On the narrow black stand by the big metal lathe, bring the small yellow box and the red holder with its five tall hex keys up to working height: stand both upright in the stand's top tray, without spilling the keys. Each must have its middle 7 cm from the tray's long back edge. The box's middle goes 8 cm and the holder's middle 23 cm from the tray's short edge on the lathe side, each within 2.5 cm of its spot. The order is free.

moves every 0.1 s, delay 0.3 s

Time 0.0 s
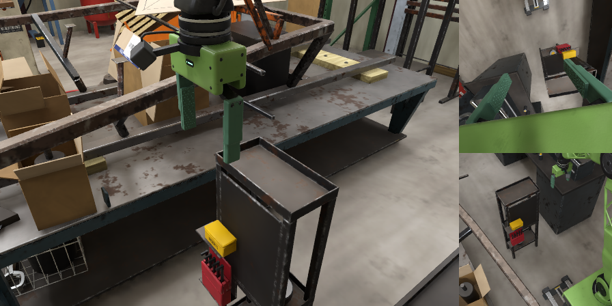C533 R493569358500600500441500581104e408441313

hold
B496500501
B485500504
B470500507
B457500510
B450501512
B447502513
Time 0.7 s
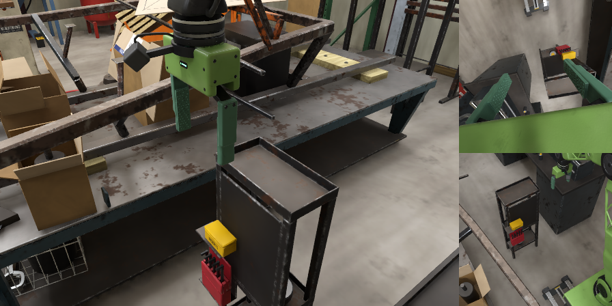C533 R489569357500600500441500581104e406441312

B449502513
B455501511
B467501508
B481502505
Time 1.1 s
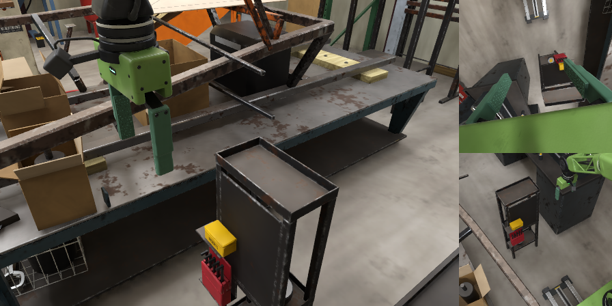C533 R468569350500600500438500578104e388441303

hold
hold
hold
hold
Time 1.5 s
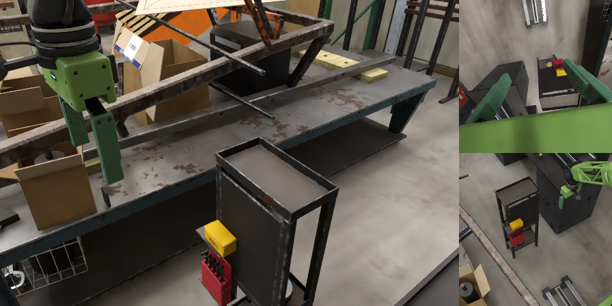C533 R455569346500600500436500577104e374441296

hold
hold
hold
R500501500
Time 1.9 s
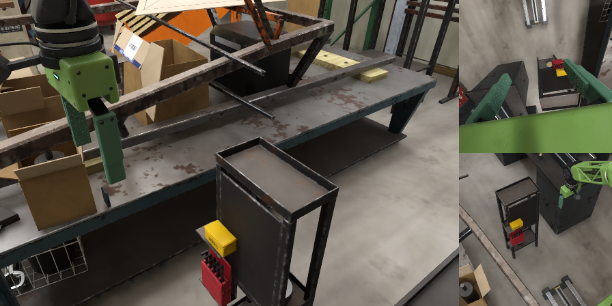C533 R456569346500600500436500577104e374441296

R500506500e500506500
R500515500e500515500
R500522500e500521500
R500526500e502523501
R500525500e502522501
R500522500e501521500
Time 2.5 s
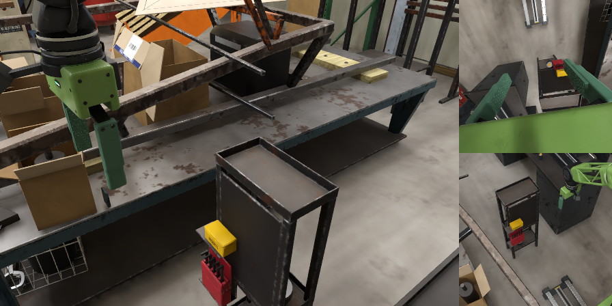C533 R456572346500600500436500577104e374444296

R500519500e499520500
R500519500e499520500
R500518500e499520499
R500511500e497516498
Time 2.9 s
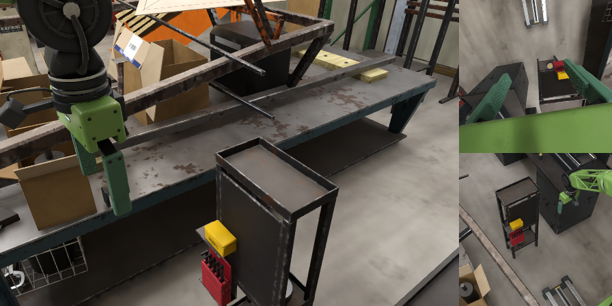C533 R456583346500600500436500577104e375454296

hold
R500500500
hold
hold
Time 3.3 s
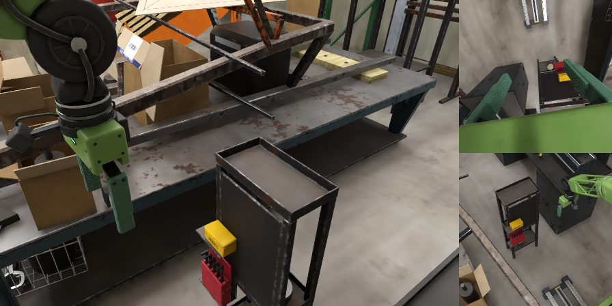C533 R456590346500600500436500577104e374462296

hold
R503508507500500499500
R506518515
R510528524501501498500
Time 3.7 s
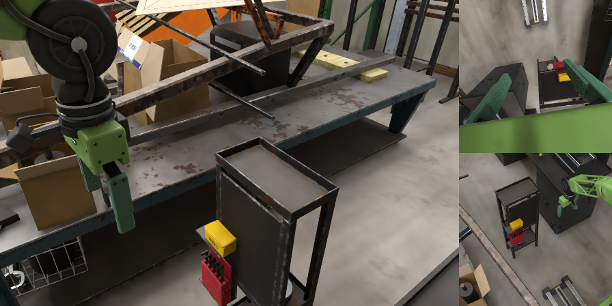C533 R456590346500600500436500577104e374462296

R512532530502501496500
R514536533501501496500
R514538533501501496500
R514538533502501496500
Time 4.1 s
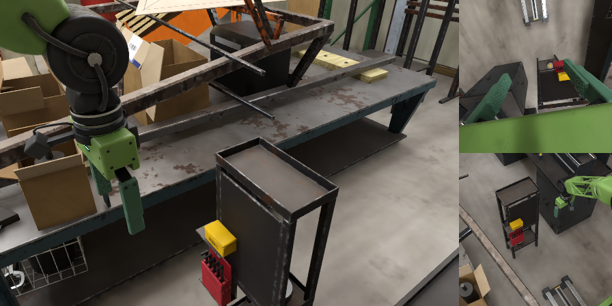C533 R459597352502600501437501577104e379466301

R513537533502501496500
R514537534501501496500
R515537534501500496500
R514537534502500496500
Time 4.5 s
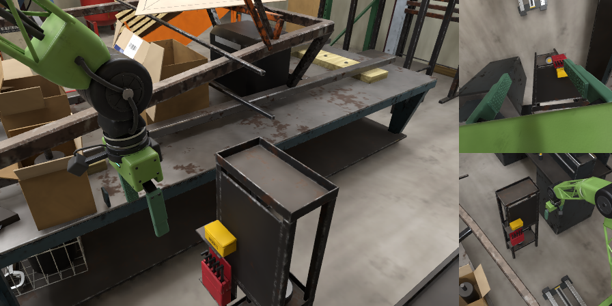C533 R464613366507600502438503578104e390474314

R514538533502501496500
R514538533501501496500
R514537534501501496500
R514537534502501496500
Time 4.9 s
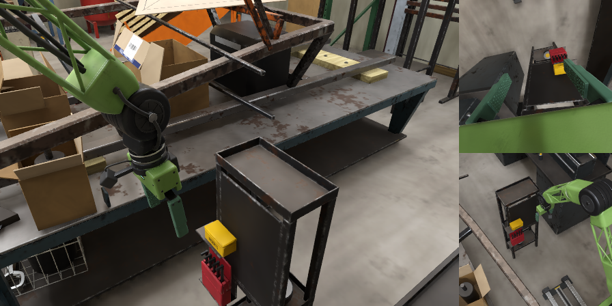C533 R470629381513599504439505579104e399485327

R514537533502501496500
R514537533501501496500
R514537533501501496500
R514537534502501495500
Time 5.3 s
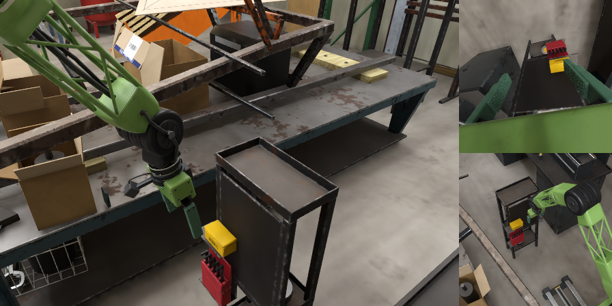C533 R476646396518598505441507580104e407498341

R514537534502501495500
R515537534501501496500
R514537533501501496500
R513536532502501496500
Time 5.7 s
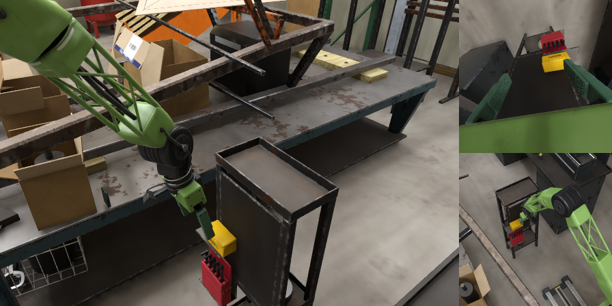C533 R482662410524597506443509581104e414513354

R513532529502501496500
R510525523501501497500
R506517516
R504508508
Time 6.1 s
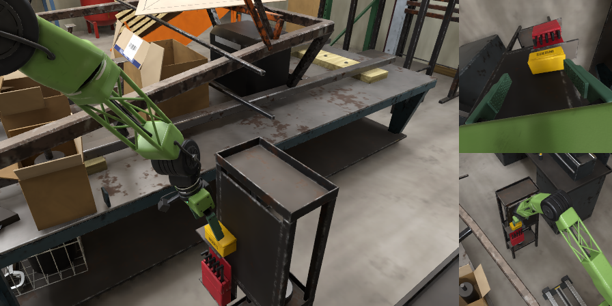C533 R488678425529595507444511582104e418530366

R502504503501500499500
hold
hold
hold
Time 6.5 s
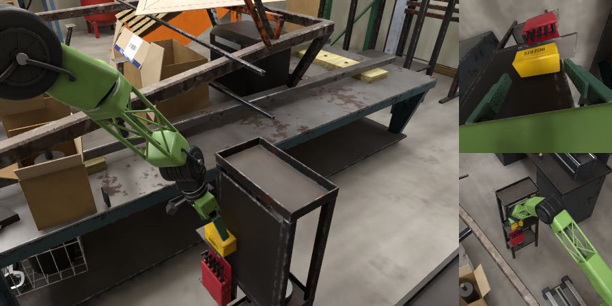C533 R491687432531595507445512583104e420539372

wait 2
R502505501
R503510502
R503512502
R502509500
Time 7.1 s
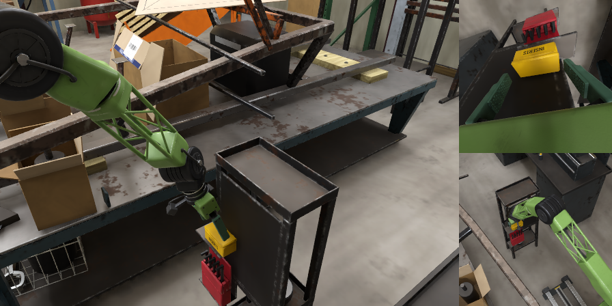C533 R491687433532594508445511583104e420539372

R502506499
R502504498
R502502498
R502502498
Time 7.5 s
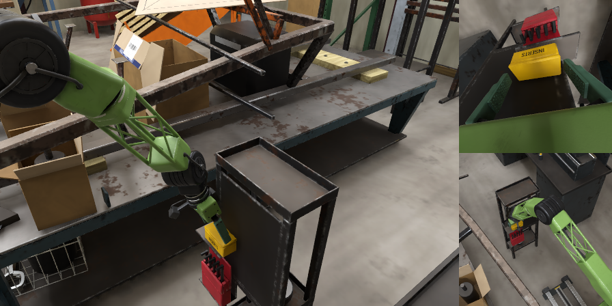C533 R493691433532594508445511583104e422543373

R502504499
R502507500501499501500
R502510502503498503500
R502512502505498504500
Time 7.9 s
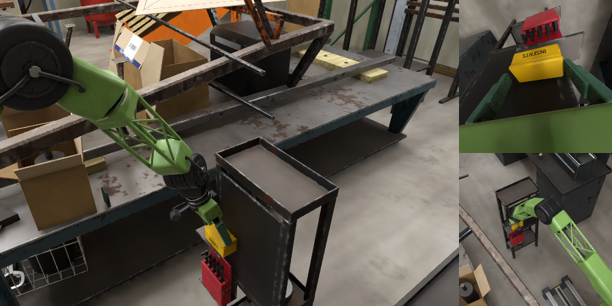C533 R493692432532594508445511583104e423544373

R502512502506498504500
R502510502505498503500
R502505501503499502500
hold
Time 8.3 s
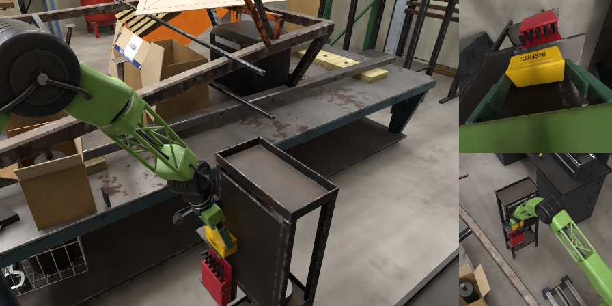C533 R494696433528595513443506582104e425546372

hold
R500500500500500500460
R500500500500500500460
R500500500500500500460
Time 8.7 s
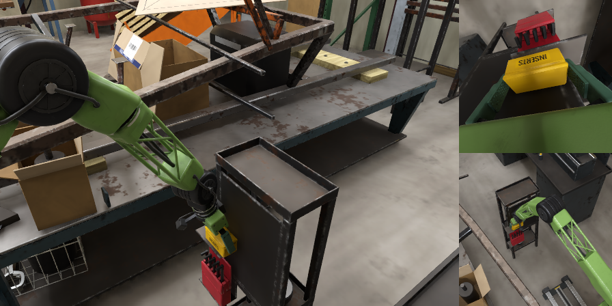C533 R495699433525595518442500581104e428548371

R500500500500500500490
R500500500500500500490
R500500500500500500490
hold
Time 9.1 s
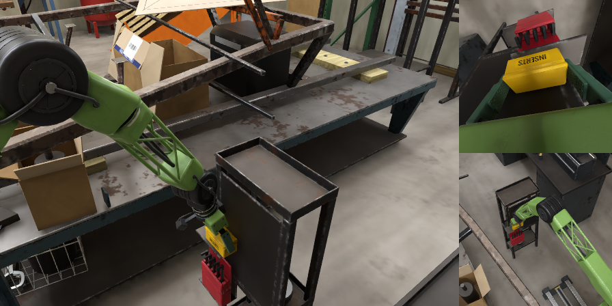C533 R495699433525595518442500581102e428548371

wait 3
R497488498
R495475495
R494462492
R496457489
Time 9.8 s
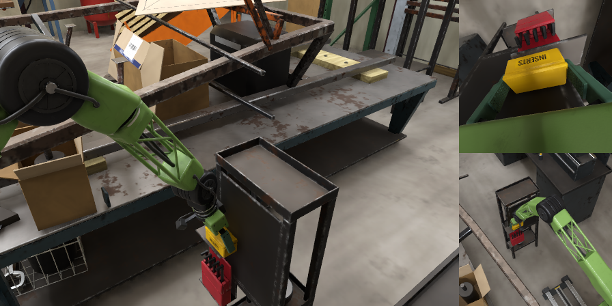C533 R495699433525595518442500581101e428548371

R498451486
R500448484
R502448483500500500500
R504448484
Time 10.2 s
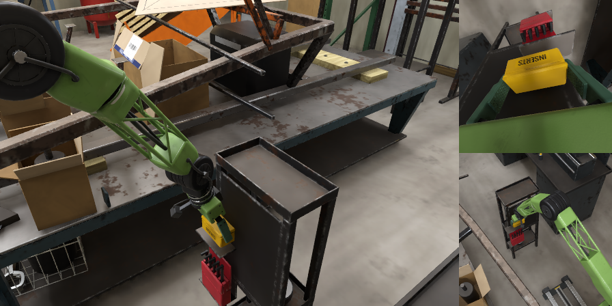C533 R493682429525595518442500581101e424536366

R506448485
R507447486
R509447487
R510448487
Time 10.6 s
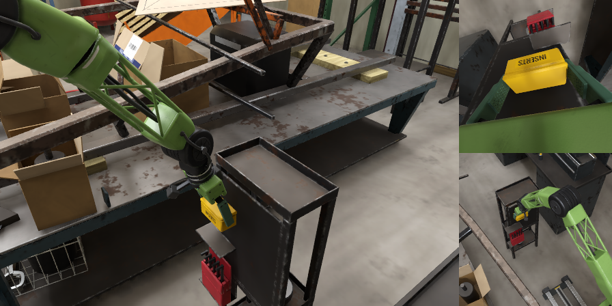C533 R494659422525595518442500581101e419519356

R511449487
R513449488
R524456493
R537467497
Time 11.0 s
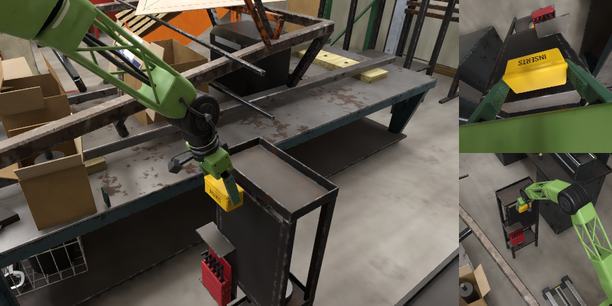C533 R498637416525595518442500581101e414507346

R547483502
R551493507
R554499509
R553502509
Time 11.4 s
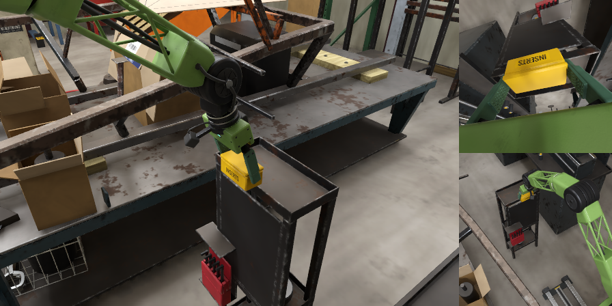C533 R510619414525595518442500581101e414502339

R546509508
R537518506
R521522504
R507521502
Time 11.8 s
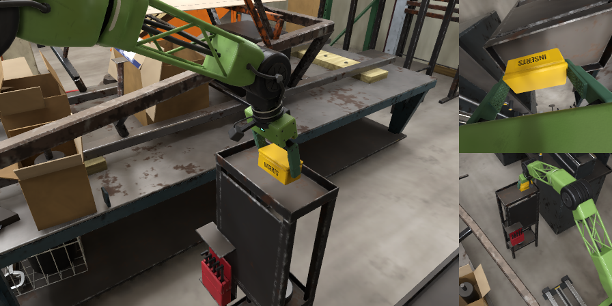C533 R533619417524595517442500581101e428517342

R500512501
R500505500
hold
hold
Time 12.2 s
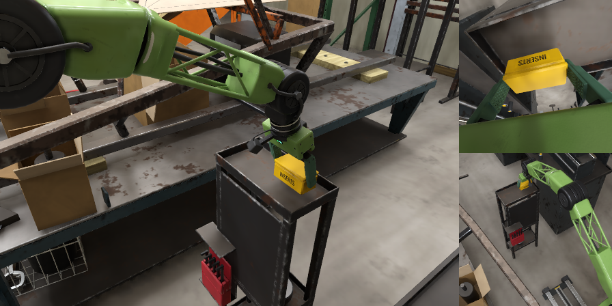C533 R541628419525595518442500581101e436528345

R499504500
R499508500
R500510500
R500509500500500500514
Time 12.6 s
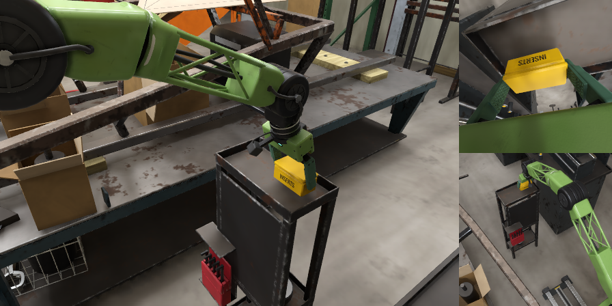C533 R541629419525595518442500581101e436529345

R500506500
hold
hold
hold
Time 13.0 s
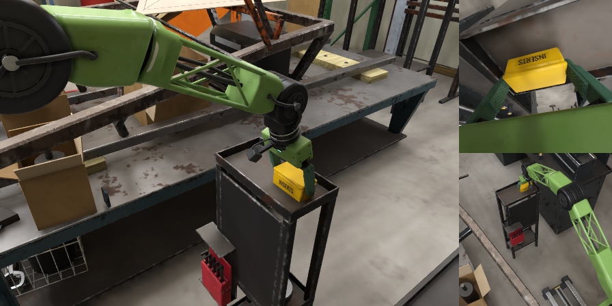C533 R541633419525595518442500581104e437530346

hold
R498489499
R495477497500499500500
R487471497500498500500
R478475499499495502500
R463486503497490503500
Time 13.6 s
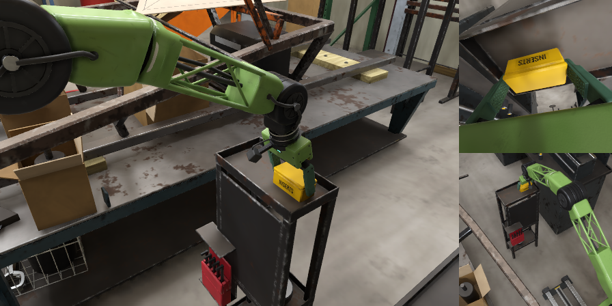C533 R540632419525595518442500581104e436530345

R449497505496486504500
R443503507495484505500
R443503506495483505500
R443503506495483505500
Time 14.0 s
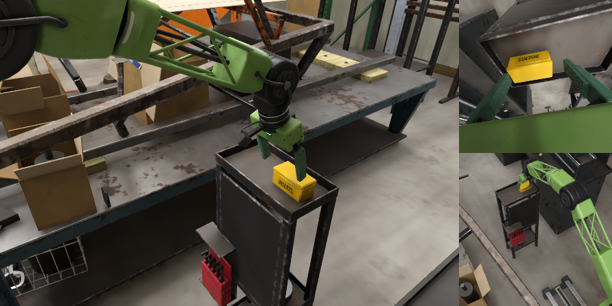C533 R530622418522596518435500576104e430520343

R444504506494483505500
R449508507494483504500
R456512508493483504500
R465516509493483504500
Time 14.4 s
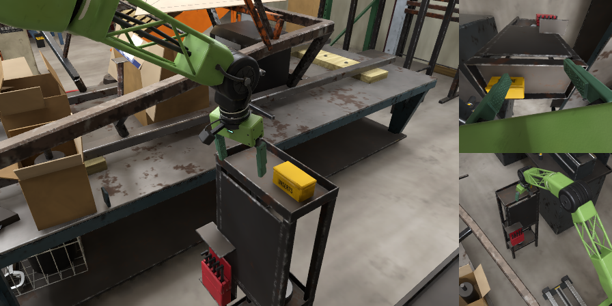C533 R506623421511598515418500558104e419510345

R474521510494483503500
R481525510494482502500
R486527511493482502500
R488529512493483501500
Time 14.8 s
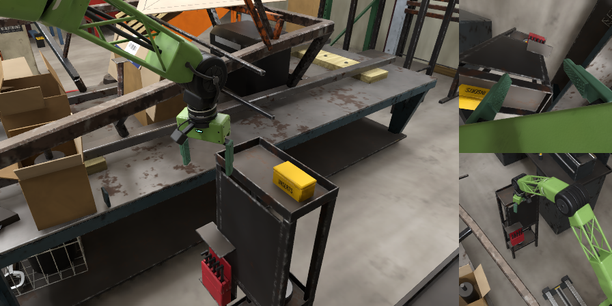C533 R486628424503600508406500535104e411508350

R488528511494483501500
R487527510494483500500
R488528511494483500500
R489528511493482499500
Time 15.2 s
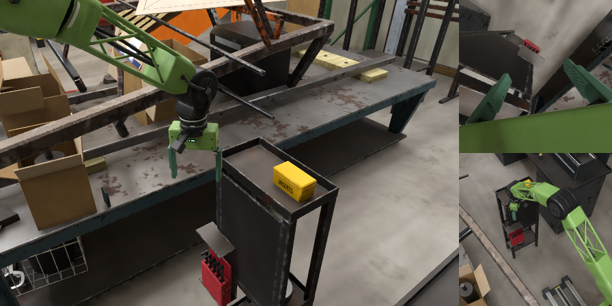C533 R479640429500600498400500509104e411515359

R490527511493482498500
R489528512494483498500
R491530512494483498500
R494537514494483497500
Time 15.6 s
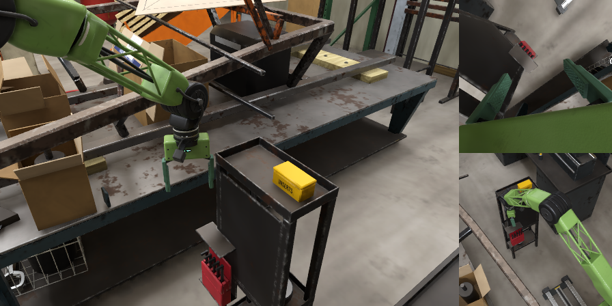C533 R474652433502599489402500482104e410524368

R499544517494485497500
R505548519494488497500
R510549519495491497500
R512550518496494497500
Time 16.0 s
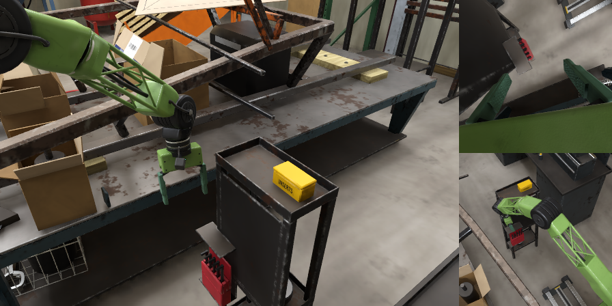C533 R470665439509598481410500457104e408534378

R513550517496496497500
R512552514496497496500
R510553511496498496500
R507554506496499496500
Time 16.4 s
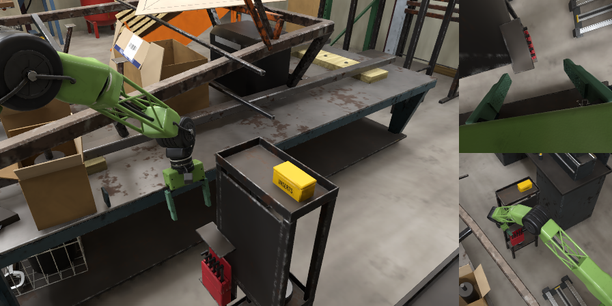C533 R474687447516595475417499444104e410554390

R504555502496500496500
R502553500494500495500
R501551499492500494500
R501542497489500491500
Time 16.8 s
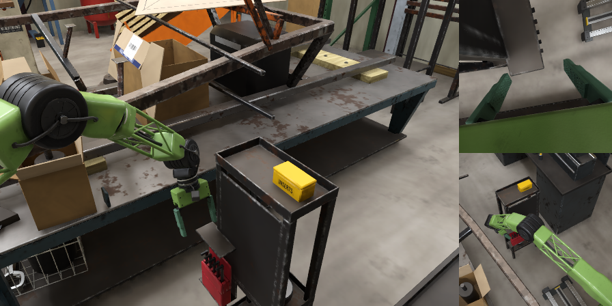C533 R478710452522593469419499442104e413578398

R503529496486500489500
R503522496485499489500
R503520496486499490500
R502514497489500491500
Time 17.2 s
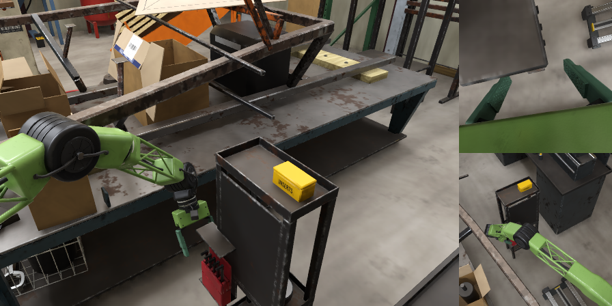C533 R479731451530586458419500442104e411602404

R502509498492500494500
R501504499496500497500
R500502500498500498500
R500500500
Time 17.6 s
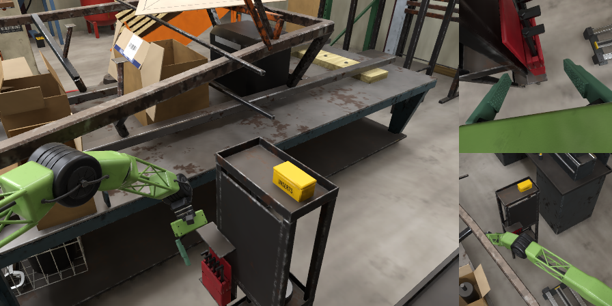C533 R480740450541571443419500442104e407623409

hold
hold
hold
R501504498497500498474
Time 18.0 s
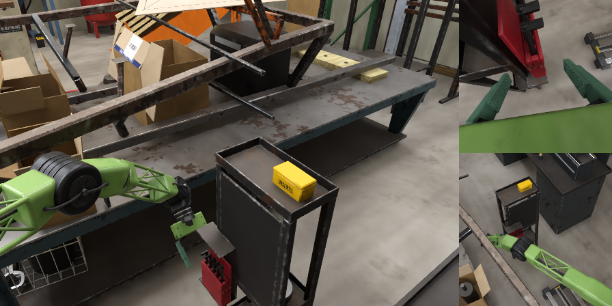C533 R480741450544567440419500442104e405628409

R503508496494500496460
R503511495493500495460
R503509495492500494460
R503510495492500494500
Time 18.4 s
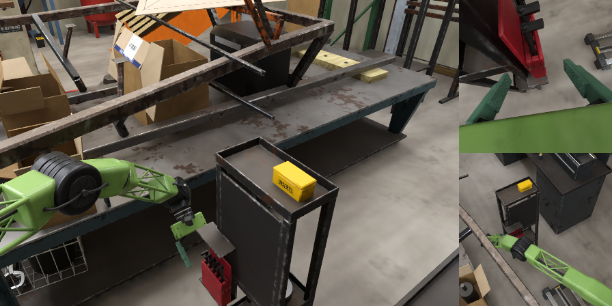C533 R480741449544565439419500442102e405629409

R504512494492501495500
R505509493492500495500
R505510492492500494500
R506508491493500494500
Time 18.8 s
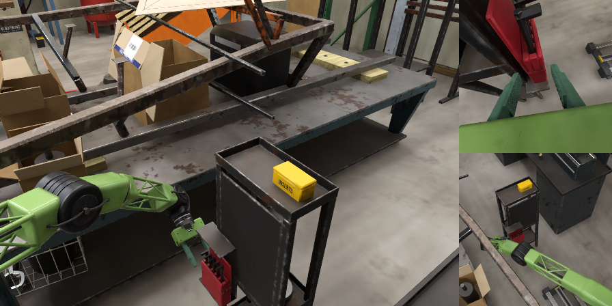C533 R481746447549554432419500442051e403644409

R507509490493500495500
R507508490494500495500
R507509490495500496500
R506506491
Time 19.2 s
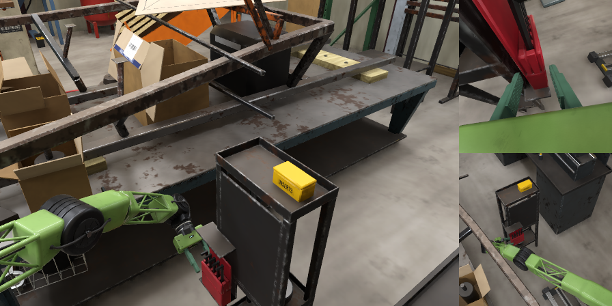C533 R484750444552543426418500442051e402660407

R505504493498499499500
R503501497
R501502499500500500500
R500500500
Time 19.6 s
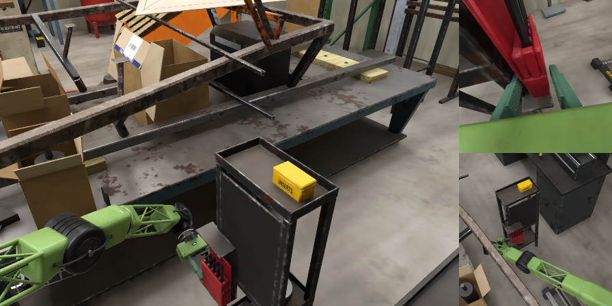C533 R487753440554535423418500443051e402671403

R500500500500500500460
R500500500500500500460
R500500500500500500460
R500499500500500500490
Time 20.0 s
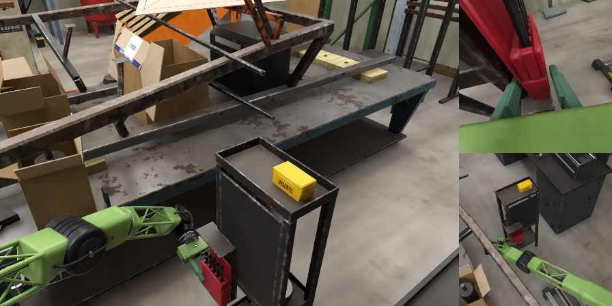C533 R487753439554534423418500442050e402671403

R500499500500500500490
R500499500500500500490
hold
hold
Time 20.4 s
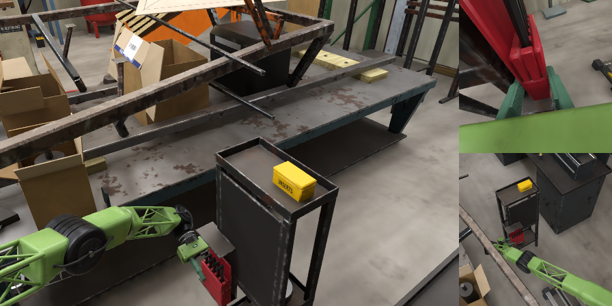C533 R487754439554534423418500442040e402671403

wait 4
R500499501
hold
hold
R496495494
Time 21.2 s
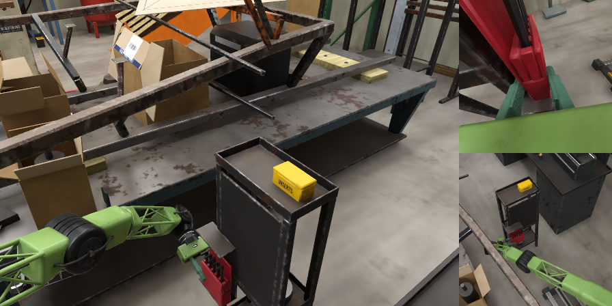C533 R487753439554535424418500442040e402671403

R492491488
R492490480500499500500
R493494474499498500500
R494495470499497500500
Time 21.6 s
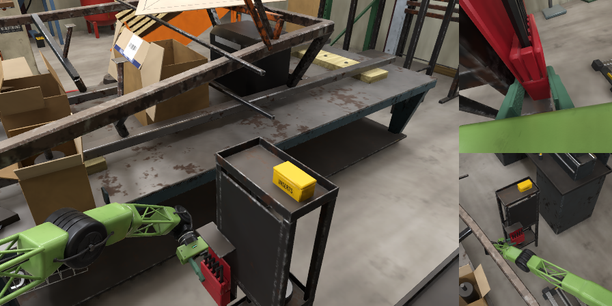C533 R487753437555534424419500442040e403667404

R495493466499496500500
R496491461499494500500
R497481464499492500500
R497466474500490500500
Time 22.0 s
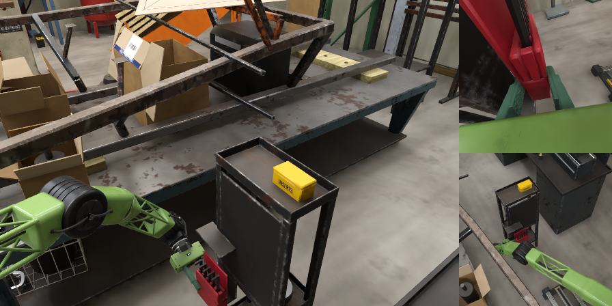C533 R484750426558535426421500438040e406644407

R497451486500489499500
R498444495499488499500
R498444500499488500500
R498443502499489499500
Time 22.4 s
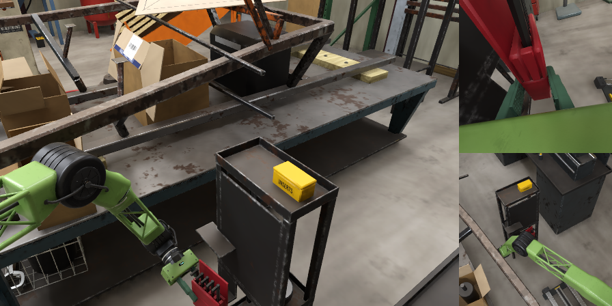C533 R483740412568535436431501428040e410620407

R499443502499489499500
R499444502499489499500
R499443501499489499500
R498444502499489499500
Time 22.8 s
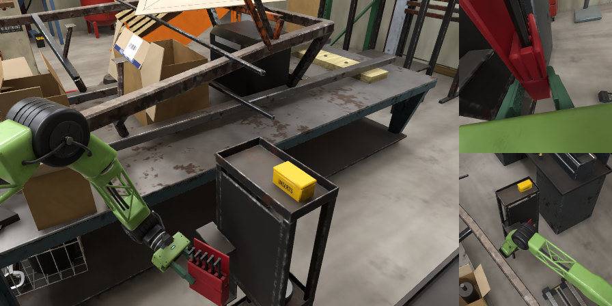C533 R482716412579535449445500416040e407591405

R498444502499489499500
R498444503499488499500
R498444503500488499500
R498444503500488499500
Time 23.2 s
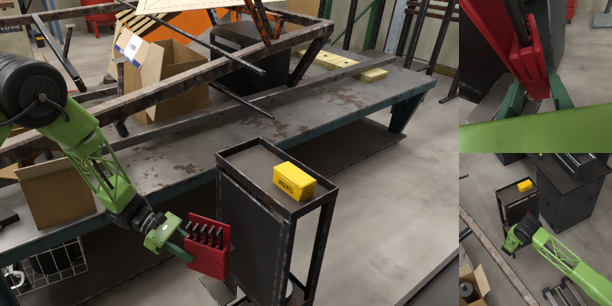C533 R481692413586535464461500408040e404566400

R497443503499488499500
R497444504500487499500
R498444504500487499500
R498444504500488499500
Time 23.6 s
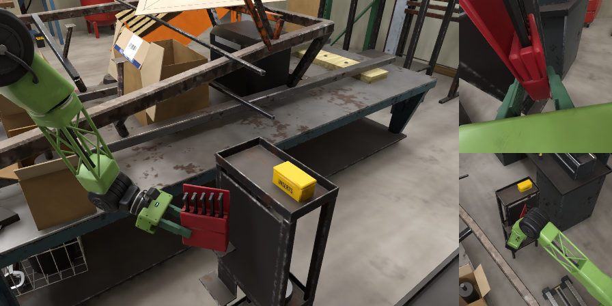C533 R480668415592535480479500402040e399542391

R497443504500488499500
R497443504500487499500
R498444505500487499500
R501446508500487499500
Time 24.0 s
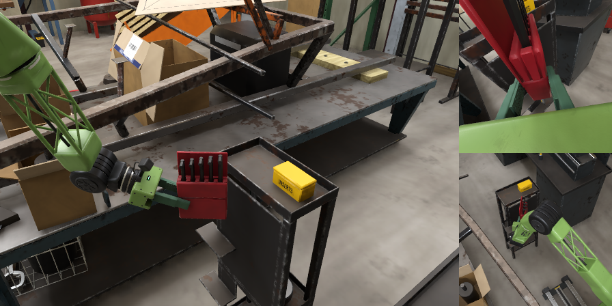C533 R479644416594535498498500400040e393520378

R508452512500487499500
R520464519500488499500
R529478525501491499500
R534491527501493499500
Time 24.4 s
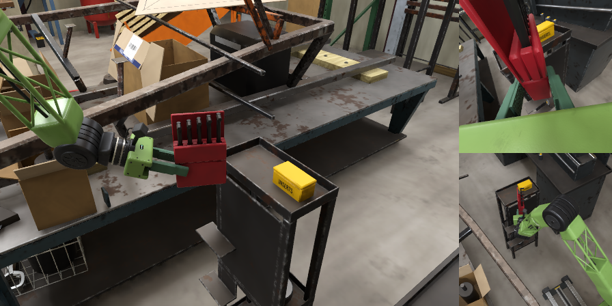C533 R479620419592535517518499402040e387501362

R535497527501495499500
R535500526500496499500
R534501527500495498500
R535501526501495498500
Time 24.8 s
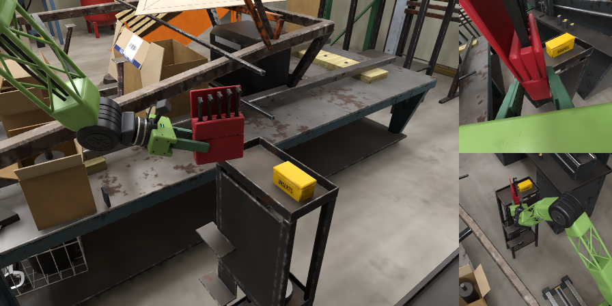C533 R491612430589535529531500405040e390497356

R533507524501496499500
R527514521501497499500
R520521515501497499500
R511524507
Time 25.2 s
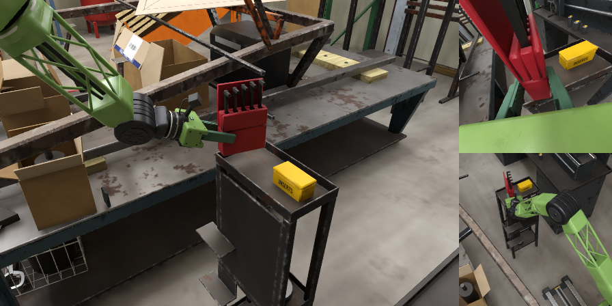C533 R506613441587535535537499407040e399505359

R503519502
R500509501
hold
hold
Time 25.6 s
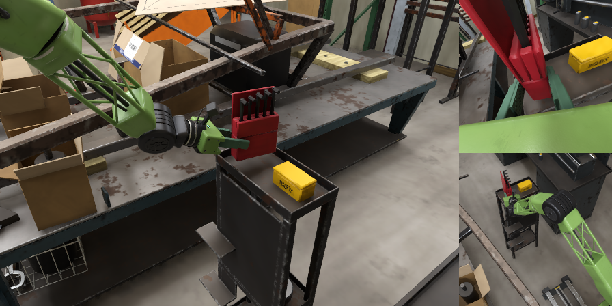C533 R513622446586535538540500409040e406514363

hold
R500504500
R500508500501500499500
R500510500
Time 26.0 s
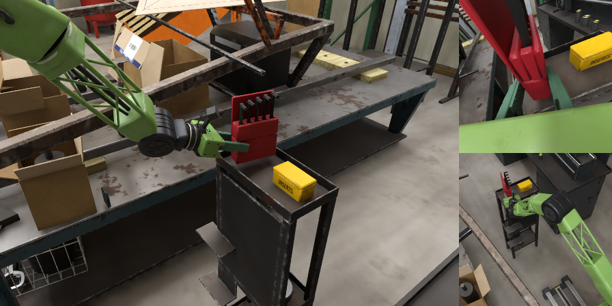C533 R513623447586535538540500408040e407516364

R500508499
R500505500
hold
hold
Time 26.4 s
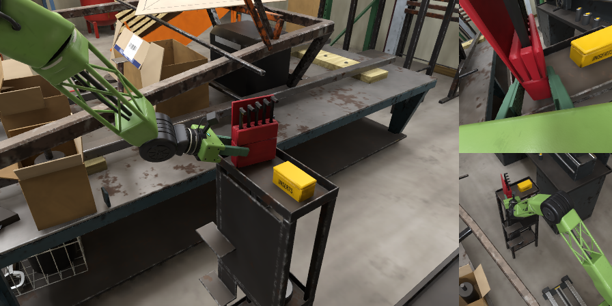C533 R513627447586534538540500408040e408518365

hold
R500499500500500500532
hold
hold
hold
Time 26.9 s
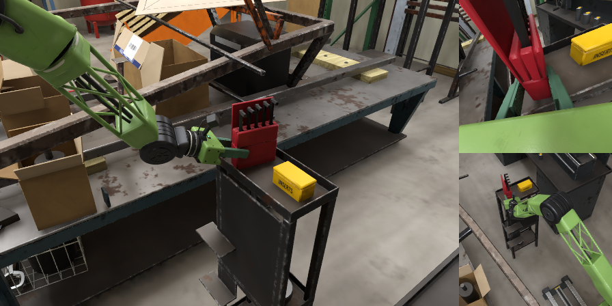C533 R513628447586534538540500408040e409519366

hold
hold
R495499498
R487496494
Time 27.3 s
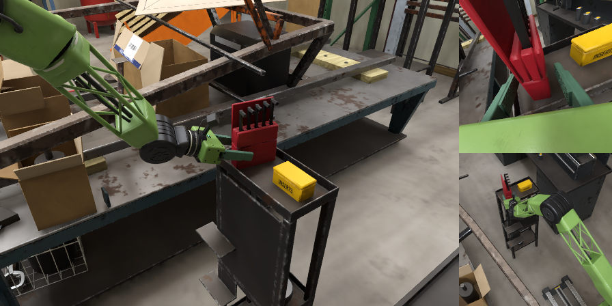C533 R513628447586534538540500408072e409519365

R480492491
R476489490
R472486488500500500512
R468482486
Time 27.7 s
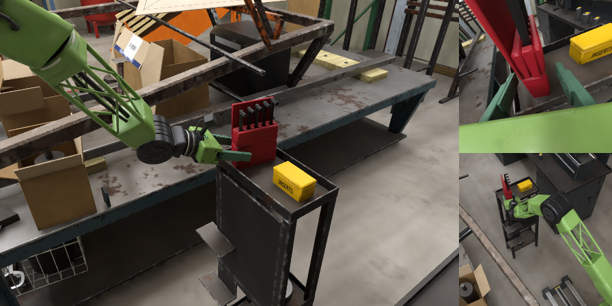C533 R510627446586534538540500408072e407517365

R467479486500500500526
R467478486
R472481487499500500511
R479485491
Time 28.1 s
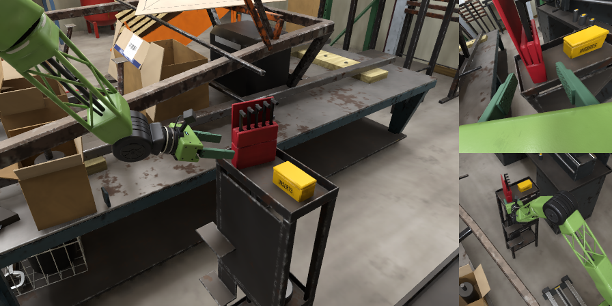C533 R498621440586534538541500409080e399508361

R488491495
R495497498
hold
hold
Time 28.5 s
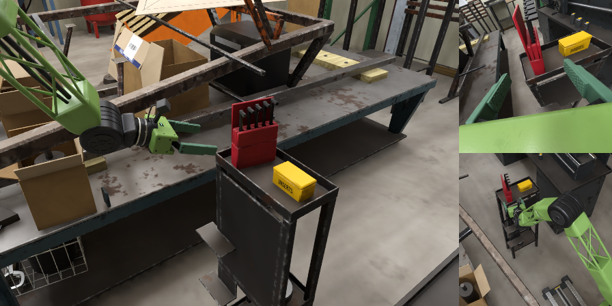C533 R486613435586534538541500409104e390498357

hold
hold
hold
hold
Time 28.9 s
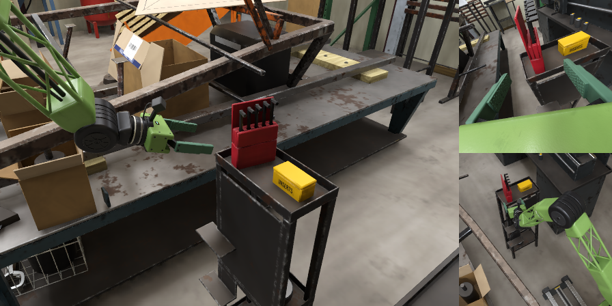C533 R485612434586534538541500409104e389497356

hold
hold
hold
hold
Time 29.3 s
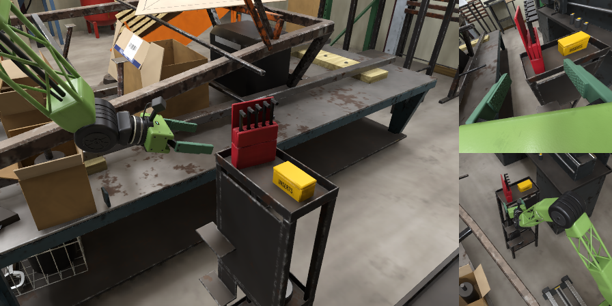C533 R485612434586534538541500409104e389497356

hold
hold
hold
hold
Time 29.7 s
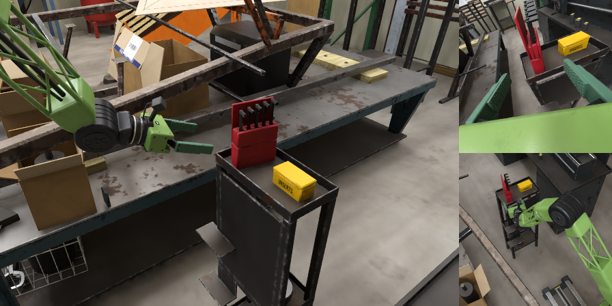C533 R485612434586534538541500409104e389497356

done
